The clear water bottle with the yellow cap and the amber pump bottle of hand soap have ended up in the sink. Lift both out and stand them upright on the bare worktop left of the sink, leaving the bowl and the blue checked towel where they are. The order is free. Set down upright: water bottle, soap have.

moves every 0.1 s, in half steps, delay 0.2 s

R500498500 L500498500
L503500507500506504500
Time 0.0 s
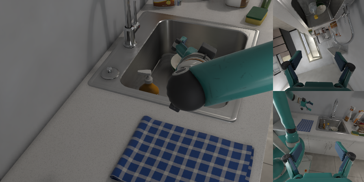C543 R680594373412537530528488595096e701571290 L533610398527535590416463540096e584566335

L507504521499512513500
L509508537498522525500
L513512551497530534500
L516514558497534538500
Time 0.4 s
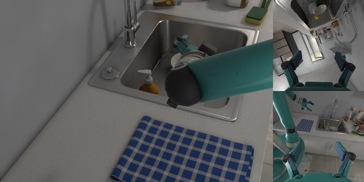C543 R680594373412537530528488595096e701571291 L534611401530537588421458545096e583565333

L516516563497534538500
L516516563497536538500
L515518561497536540500
L515520561497536540500
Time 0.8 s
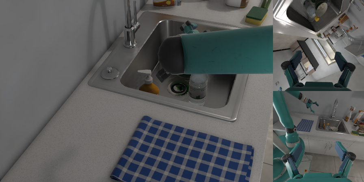C543 R680594373412537530528488595096e701571291 L538615414540549578449441563096e572566328

L514522559496534541500
L514524559496536541500
L513528557497536540500
L511532556497536538500
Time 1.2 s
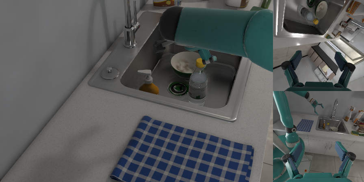C543 R680594373412537530528488595096e701571291 L541620427542564565486434574096e559568332

L510534554497534538500
L512536554497536540500
L511538552497536540500
L510542548497536538500
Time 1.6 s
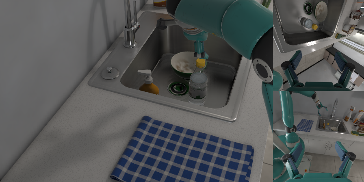C543 R680594373412537530528488595096e701571290 L543626438538575553521437575096e552571343

L508546544497534538500
L507548543497534540500
L506550541497536540500
L505552537497536538500
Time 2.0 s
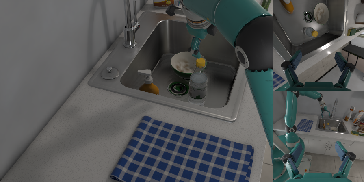C543 R680594373412537530528488595096e701571290 L545636448527586542557450566096e549575355

L501554534497536538500
L502556532497536538500
L503558527497534540500
L501552523498530536500
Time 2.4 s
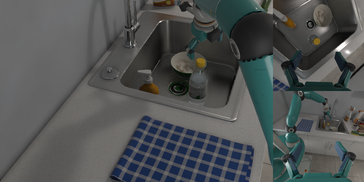C543 R680594373412537530528488595096e701571291 L546648457512593535584472547096e550580367

L501542517497526529500
L500528511500518520500
hold
L500498500501502502500
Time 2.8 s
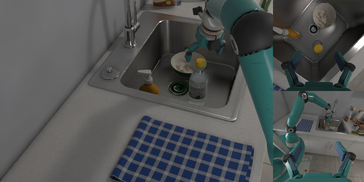C543 R680594373412537530528488595096e701571291 L547659462495595531596496527096e552584375

L497494499
hold
hold
hold
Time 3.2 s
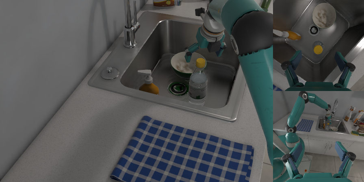C543 R680594373412537530528488595096e701571291 L547661463492594532597500523096e553584376

L499496498
L498494496
hold
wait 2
L500498500
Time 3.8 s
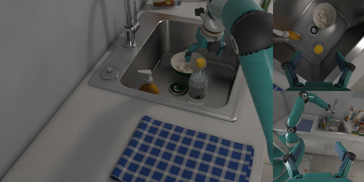C543 R680594373412537530528488595096e701571291 L547661462492594532597500523096e553584375

L499504503
L498514505
L497524508500498500500
L498528510
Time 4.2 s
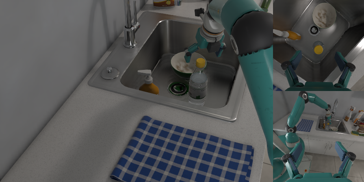C543 R680594373412537530528488595096e701571291 L547662463492594532597500523096e553584376

L499526509
L500520506
L499510503
hold
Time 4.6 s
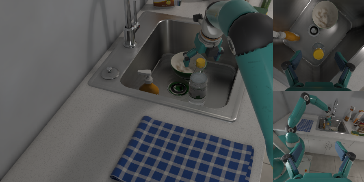C543 R680594373412537530528488595096e701571291 L546668465492594532597500524096e552587379

L499496498
hold
L499496498500500500460
L500496500500500500460
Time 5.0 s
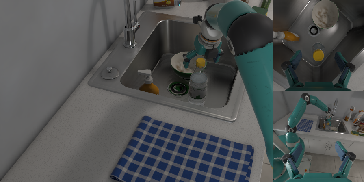C543 R680594373412537530528488595096e701571291 L546669465492594532597500524096e552587380

L500498500500500500460
hold
L499496498500500500460
L499496498500500500460
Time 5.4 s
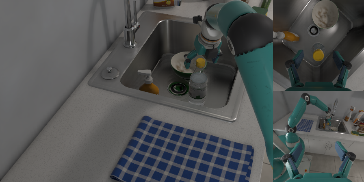C543 R680594373412537530528488595096e701571291 L546669465492594532597500524082e552587380

L499496498500500500460
L500496500500500500460
L500496500500500500468
hold
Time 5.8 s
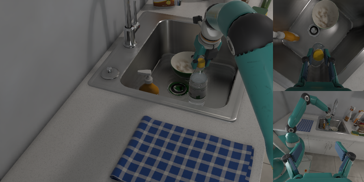C543 R680594373412537530528488595096e701571291 L546669465492594532597500524030e552587380

hold
hold
L500472500500496500500
L500444500500492500500
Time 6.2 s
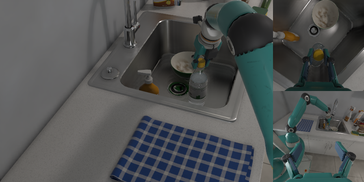C543 R680594373412537530528488595096e701571291 L546669465492595532597500524029e552587380

L498410501502486499500
R500496496 L498390496500484500500
L498378496500482500500
L498380496500482500500
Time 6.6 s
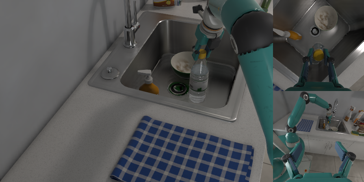C543 R680594374412537530528488595096e701571291 L546657465490595531595500531029e553585378

L489384489500482500500
L478388479500482500500
L461400464500480500500
L446414449500480500500
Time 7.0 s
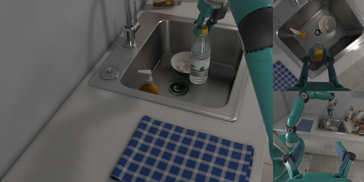C543 R680594374412537530528489595096e701571290 L544633464486595529590500543029e556583375

L433438435501482502500
L425458425501482502500
L419478421500482500500
L418488420498482501500
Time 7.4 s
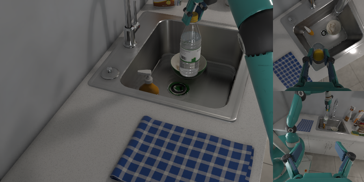C543 R680594373412537530528489595096e701571290 L533618452482594528584500555029e554579369

L418494420498480501500
L418494420500480500500
L418494420500482500500
L418492420498482501500
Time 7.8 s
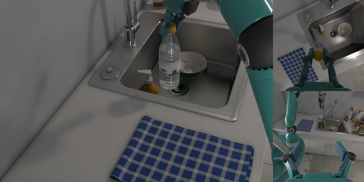C543 R680594373412537530527489595096e701571291 L515616436479595525575500566029e550575356

L420494419498480501500
L421494421499480503500
L419494421499482503500
L418494420498482501500
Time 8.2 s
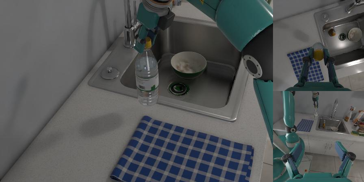C543 R680594373412537530527488595096e701571291 L500616421476595522567499575029e549573347

L418494420500482500500
L419494421500480500500
L422498422499480503500
L425504425498482501500
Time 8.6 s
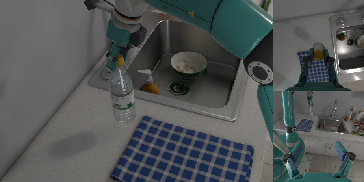C543 R680594373412537530527488595096e701571291 L480616402474595518555499584029e549572344

L437516438498488501500
L452530453498492501500
L473534472
L488526488
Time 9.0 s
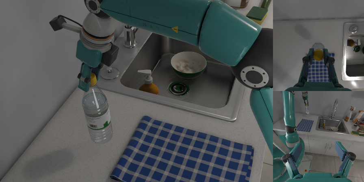C543 R680594373412537530528488595096e701571291 L465619388472595515545500589029e545574345

L499512498
hold
hold
hold
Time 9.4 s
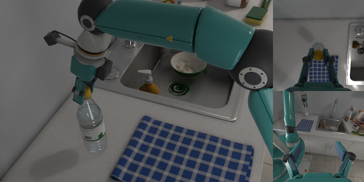C543 R680594373412537530528488595096e701571290 L462625385471595514544500590029e543575345

hold
hold
hold
hold
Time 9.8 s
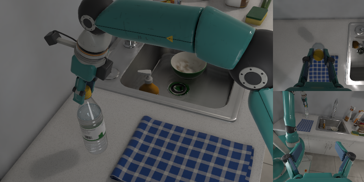C543 R680594373412537530528488595096e701571290 L463625385471595514544500590029e544575345

hold
L502498499
L502502499
L502504499
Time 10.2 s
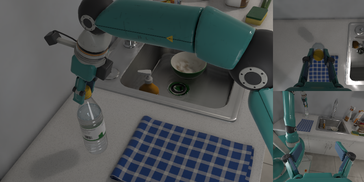C543 R680594373412537530528488595096e701571290 L463625385471595514544500590029e544575345

L500504500
L500504500
L500506500
L500496500
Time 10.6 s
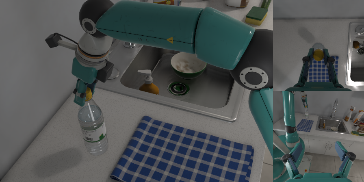C543 R680594373412537530528488595096e701571290 L463627386471595514544500590029e544575345

hold
hold
hold
hold
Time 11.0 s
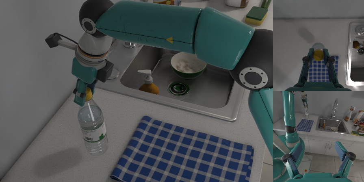C543 R680594373412537530528488595096e701571290 L463627386471595514544500590029e544575345

hold
L499498498500500500528
hold
hold
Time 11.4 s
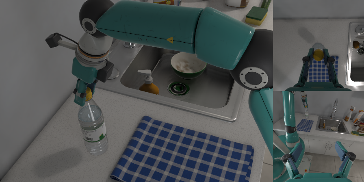C543 R680594373412537530528488595096e701571290 L463627386471595514544500590029e544575345

hold
hold
hold
L502494499500500500507
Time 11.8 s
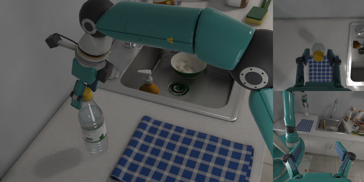C543 R680594373412537530528488595096e701571290 L463627385471595514544500590055e544575345

L506478498
L513458495500500500509
L516442491
L518440490
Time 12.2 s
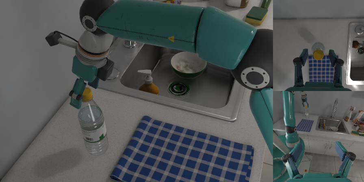C543 R680594373412537530528488595096e701571290 L463625385471595514544500590064e544574345

L510460493
L504484498
hold
hold
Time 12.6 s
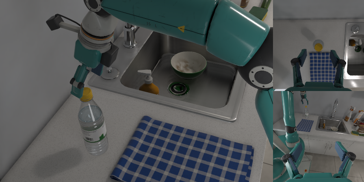C543 R680594373412537530528488595096e701571290 L466615384471595514544500590072e546573344

hold
hold
L510502519500500500505
L524508542501502502504
L538514569501504502500
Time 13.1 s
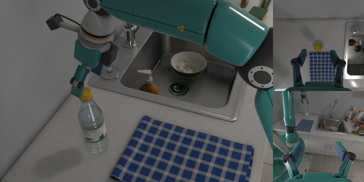C543 R680594373412537530528488595096e701571290 L467615384471595514544501590072e546573344

L546518583501504502504
L550520592502504499500
L551520596502506499505
L551520596
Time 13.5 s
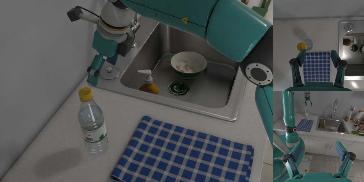C543 R680594373412537530528488595096e701571290 L475619399470594515546501589077e547573345

L551522596503504501500
L551524594503506501500
L551526594503506501505
L548532593502504499500
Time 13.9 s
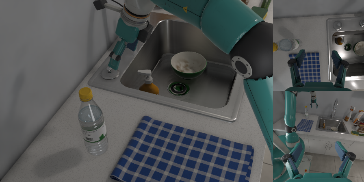C543 R680594373412537530528488595096e701571290 L485623417470594516548500587081e546575351

L545540590500504500500
L540552585501506502500
L539560581503506501504
L534568575503506501500
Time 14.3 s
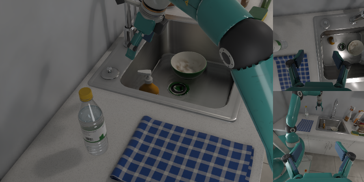C543 R680594373412537530528488595096e701571290 L496632439470594517552501586086e544580363

L527576569503506501503
L521586560
L516592554502504499500
L511594545502506499500
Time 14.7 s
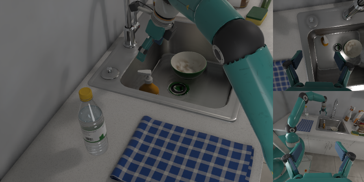C543 R680594373412537530528488595096e701571290 L503648455470594519555500583093e544588375

L507590536503506501503
L504574524
L503554516
L499526509
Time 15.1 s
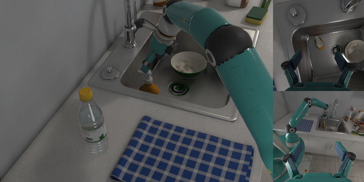C543 R680594373412537530528488595096e701571290 L505666463471594520558500582096e543597384

L498506501500502500500
hold
hold
hold
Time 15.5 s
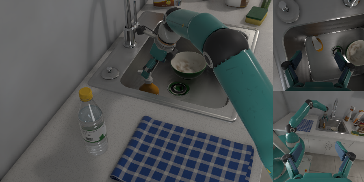C543 R680594373412537530528488595096e701571290 L505674466471593521559500581096e543600387

hold
L496506502
L493516503
L490530507
L488536507
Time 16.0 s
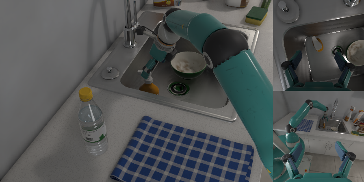C543 R680594373412537530528488595096e701571290 L505675466471593521559500581096e543601387

L488540507
L488540507
L487534505
L489524505
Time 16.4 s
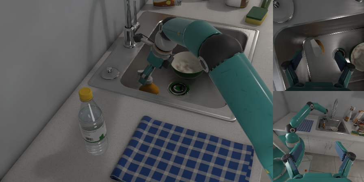C543 R680594373412537530528488595096e701571290 L502683468471593521559500581096e541605390

L494512502
hold
hold
L502496499500498500460
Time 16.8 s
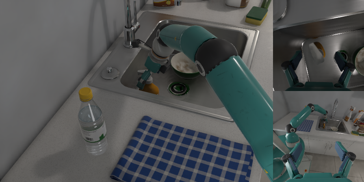C543 R680594373412537530528488595096e701571290 L501689469471593521559500581096e540610392

L502496499500498500460
L500496500500500500460
L499496498500500500460
L499496498500500500460
L499496498500500500460
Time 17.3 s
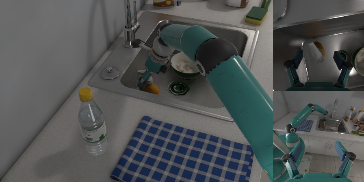C543 R680594373412537530528488595096e701571290 L501688469471593521558500581085e540610393

L500496500500500500460
L500496500500500500460
L500498500500500500470
hold
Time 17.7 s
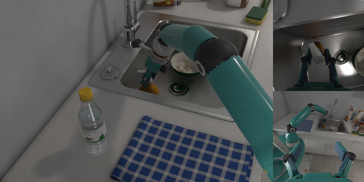C543 R680594373412537530528488595096e701571290 L501688469471593521558500582030e540610392

hold
hold
hold
L500474500
L500448500500502500500
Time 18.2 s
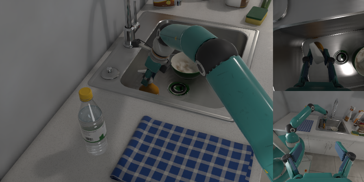C543 R680594373412537530528488595096e701571290 L501688469471593521558500582030e540610393

L500414500
L500396496
L498386496503502501500
L499386498
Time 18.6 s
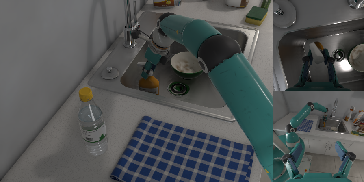C543 R680594373412537530528488595096e701571290 L501677469471593521559500581030e541607391

L494388492500502500500
L489390479500502500500
L481400460
L474410444500502500500
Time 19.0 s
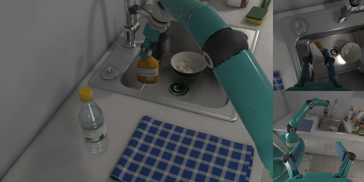C543 R680594373412537530528489595096e701571290 L500654467472593521560500580030e543601388

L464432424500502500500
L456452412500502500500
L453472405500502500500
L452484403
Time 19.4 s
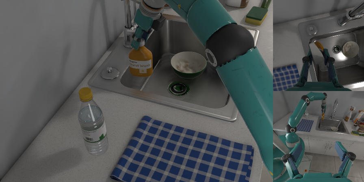C543 R680594373412537530528489595096e701571290 L495638457472593522561500579030e542592379

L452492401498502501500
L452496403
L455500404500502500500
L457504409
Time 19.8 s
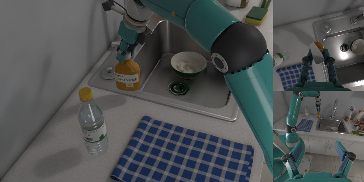C543 R680594373412537530527488595096e701571291 L485635436472593523562500578030e541582363

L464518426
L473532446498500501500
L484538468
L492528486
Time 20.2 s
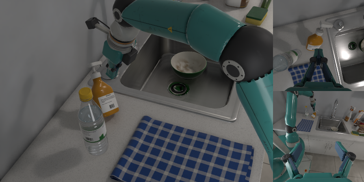C543 R680594373412537530527488595096e701571291 L476637418472593524563499578000e542578353

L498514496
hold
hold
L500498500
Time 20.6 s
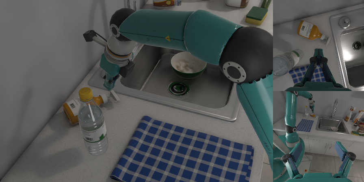C543 R680594373412537530528488595096e701571290 L474644414472593523563500578000e541577352

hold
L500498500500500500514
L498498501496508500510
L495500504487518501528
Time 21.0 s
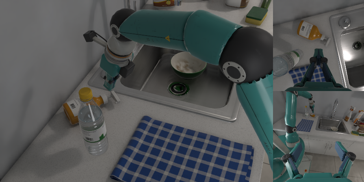C543 R680594373412537530528488595096e701571290 L474644414472593523563500578000e541577352

L489504511479528502500
L487506516473538503538
R500498500 L487508516468544502500
L487508514468544502540
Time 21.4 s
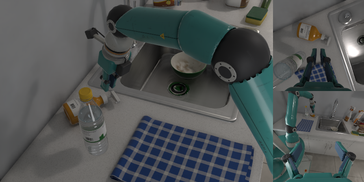C543 R680594373412537530528488595096e701571290 L472645415474595517574509566015e539580355

L485510515468544502532
L484510513467546503531
L483512511467546503500
L485512511468546502506
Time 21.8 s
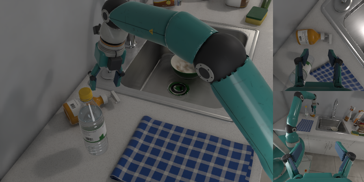C543 R680594373412537530528488595096e701571290 L469648419476597502591522535068e533588364

L484512509468544502500
L484514509467544503503
L484516509467546503500
L483516507467546503503
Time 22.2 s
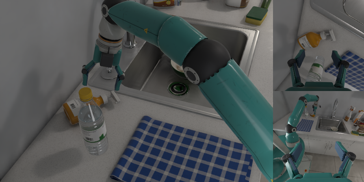C543 R680594373412537530528488595096e701571290 L466651421472595488596528496082e530597373

L483514505468546502500
L484516503468544502503
L484516503467544503500
L484516503467546503503
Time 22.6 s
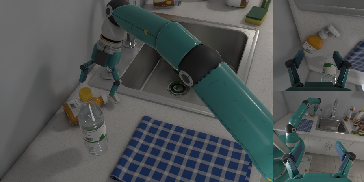C543 R680594373412537530528488595096e701571290 L463655422464590476588524458089e529605380

L484516503468546502500
L486516502468546502500
L486516502471542504500
L487512501476536504500
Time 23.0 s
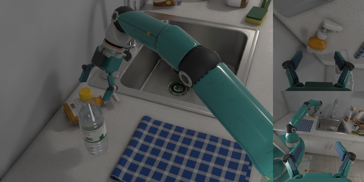C543 R680594373412537530528488595096e701571290 L460658423454584469571513431094e529608383

L492506501484522503500
hold
L500498500500502500500
hold
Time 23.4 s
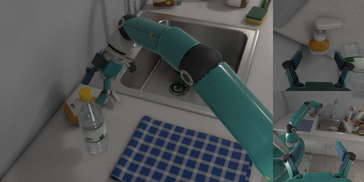C543 R680594373412537530528488595096e701571290 L457662423444576468550500413094e530608383

hold
L492506492
L484516487500498500500
L478526483
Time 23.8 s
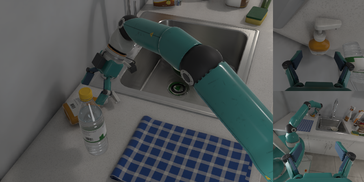C543 R680594373412537530528488595096e701571290 L457662423444577468550500413094e530607383

L474530480500498500500
L475530482
L479526485
L483522490
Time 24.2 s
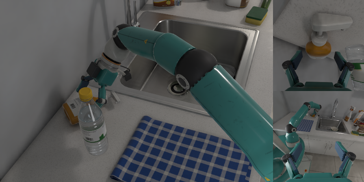C543 R680594373412537530528488595096e701571290 L452668420445577467551500414094e528609383

L486516493
L491506495
L497500497
hold
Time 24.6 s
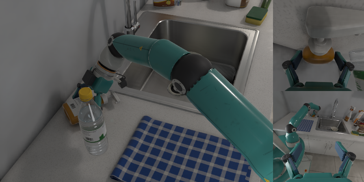C543 R680594373412537530528488595096e701571290 L449673418445577467551500414094e525612382

hold
L500496500500500500460
L500496500500500500460
L500496500500500500460
L500496500500500500460
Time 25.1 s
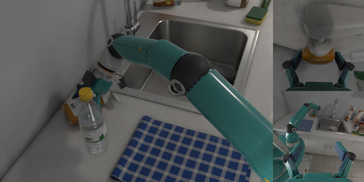C543 R680594373412537530528488595096e701571290 L449673418445577467551500414093e525612382

L500498500500500500460
L499498498500500500490
L499498498500500500490
L499498498500500500490
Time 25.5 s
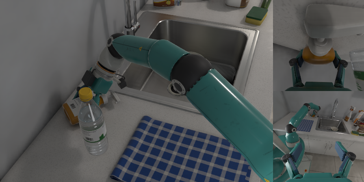C543 R680594373412537530528488595096e701571290 L449673418445576467551500414076e525612382

hold
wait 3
L507474501504496500500
L514452503509492501500
L518440507517486504500
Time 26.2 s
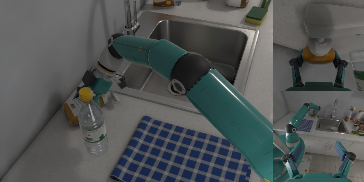C543 R680594373412537530528488595096e701571290 L449673418445577467551500414076e525612382

L521448508521480504500
L519462509526476504500
L514474507526474504500
L513480505528472505500
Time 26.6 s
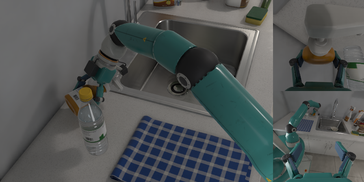C543 R680594373412537530528488595096e701571290 L453663419447579471561512421076e527607380

L514482507528472505500
L514482507528474505500
L514482507528474504500
L516482506528474504500
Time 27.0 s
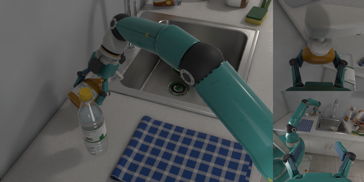C543 R680594373412537530528488595096e701571290 L456659421449583477574529440076e529602378

L516482506528474505500
L516482506528474505500
L516484506528474504500
L518484506528474505500
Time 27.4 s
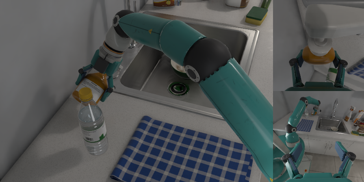C543 R680594373412537530528488595096e701571290 L459657422449585485582542462076e531598375

L518486506526474506500
L519484503526474506500
L518486501528474504500
L517490499528474504500
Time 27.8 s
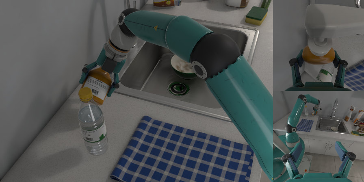C543 R680594373412537530528488595096e701571290 L462654424448585492585551488076e533592371

L514492498528474505500
L513494499528472505500
L512494497528472504500
L511496495528474504500
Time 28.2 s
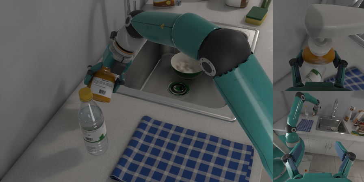C543 R680594373412537530528488595096e701571290 L466653424446584499583553516076e536588367

L513496495528474505500
L512496493528474505500
L510496493528474505500
L510500493528474505500
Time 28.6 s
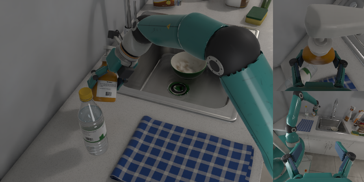C543 R680594373412537530528488595096e701571290 L468654423443582506575550543076e539584363

L510500493528474505500
L509500492528472504500
L507500491528472504500
L508502492528474505500
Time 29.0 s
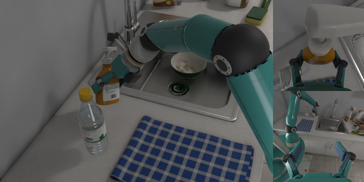C543 R680594373412537530528488595096e701571290 L470654422438578511563541566076e541581360

L508502492526474506500
L507500491528472505500
L505502491528472505500
L505506491528474505500
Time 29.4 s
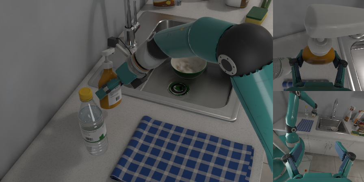C543 R680594373412537530528488595096e701571290 L472656420433573513547528584076e542579358

L506510489528474504500
L504518483528472504500
L502528480526474504500
L500530485519482503500
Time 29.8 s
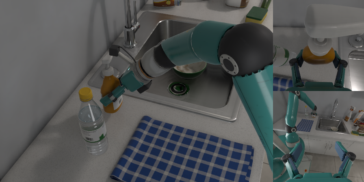C543 R680594373412537530528488595096e701571290 L473658418428568514529510595076e543579357

L499522492510492502500
L500510496503496501500
L501500497
hold
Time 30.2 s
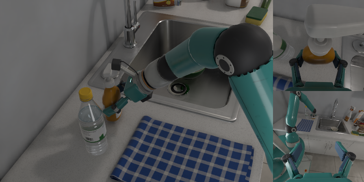C543 R680594373412537530528488595096e701571290 L472664416425565514518500598076e541580359

hold
L500496500
L500500500
L500504500
L501506497
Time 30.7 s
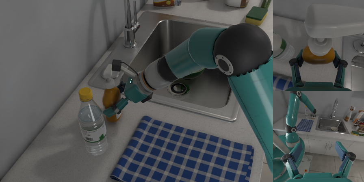C543 R680594373412537530528488595096e701571290 L472665416425565513517500598076e541580359

L501506497
L502506499
L500510500
L500496500
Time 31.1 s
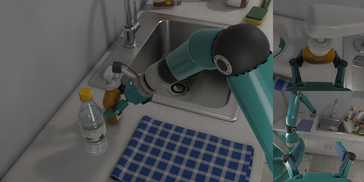C543 R680594373412537530528488595096e701571290 L473666416424564513517500598076e541581360

hold
hold
hold
hold
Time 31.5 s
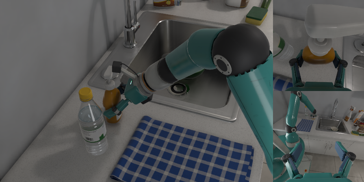C543 R680594373412537530528488595096e701571290 L472666416425565513517500598076e541581360

hold
L499498498500500500520
hold
hold
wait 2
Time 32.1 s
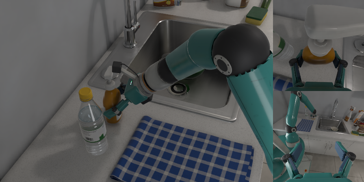C543 R680594373412537530528488595096e701571290 L473666416425564513517500598077e541581360

hold
L510488498
L528472495
L551452492
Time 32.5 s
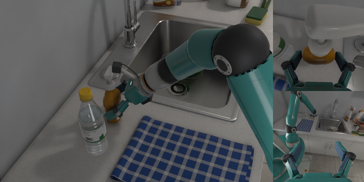C543 R680594373412537530528488595096e701571290 L472666416425565513517500598096e541581360

L568436486
L574424486
L574414486
L570410486
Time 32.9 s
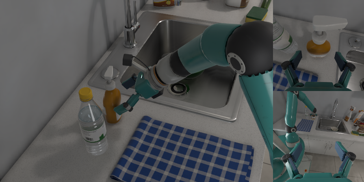C543 R680594373412537530528488595096e701571290 L482658414425564513517500598096e546576353

L568408486
L561414489
L551428492
L534452492
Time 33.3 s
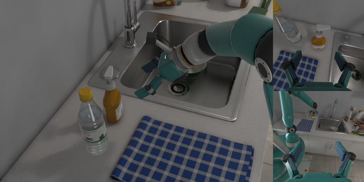C543 R680594373412537530528488595096e701571291 L498639411425564513518500598096e553570340

L514476496
hold
hold
hold
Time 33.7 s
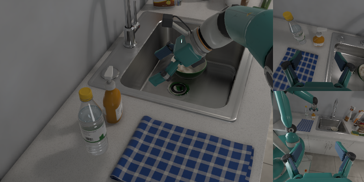C543 R680594373412537530528488595096e701571290 L505629410425565513518500598096e553569333

hold
hold
hold
hold
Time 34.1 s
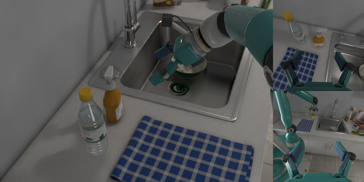C543 R680594373412537530528488595096e701571290 L505629410425565513517500598096e553569334

hold
hold
hold
hold
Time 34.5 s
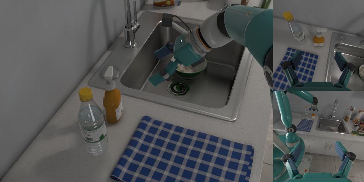C543 R680594373412537530528488595096e701571290 L505629410425565513517500598096e553569334

done
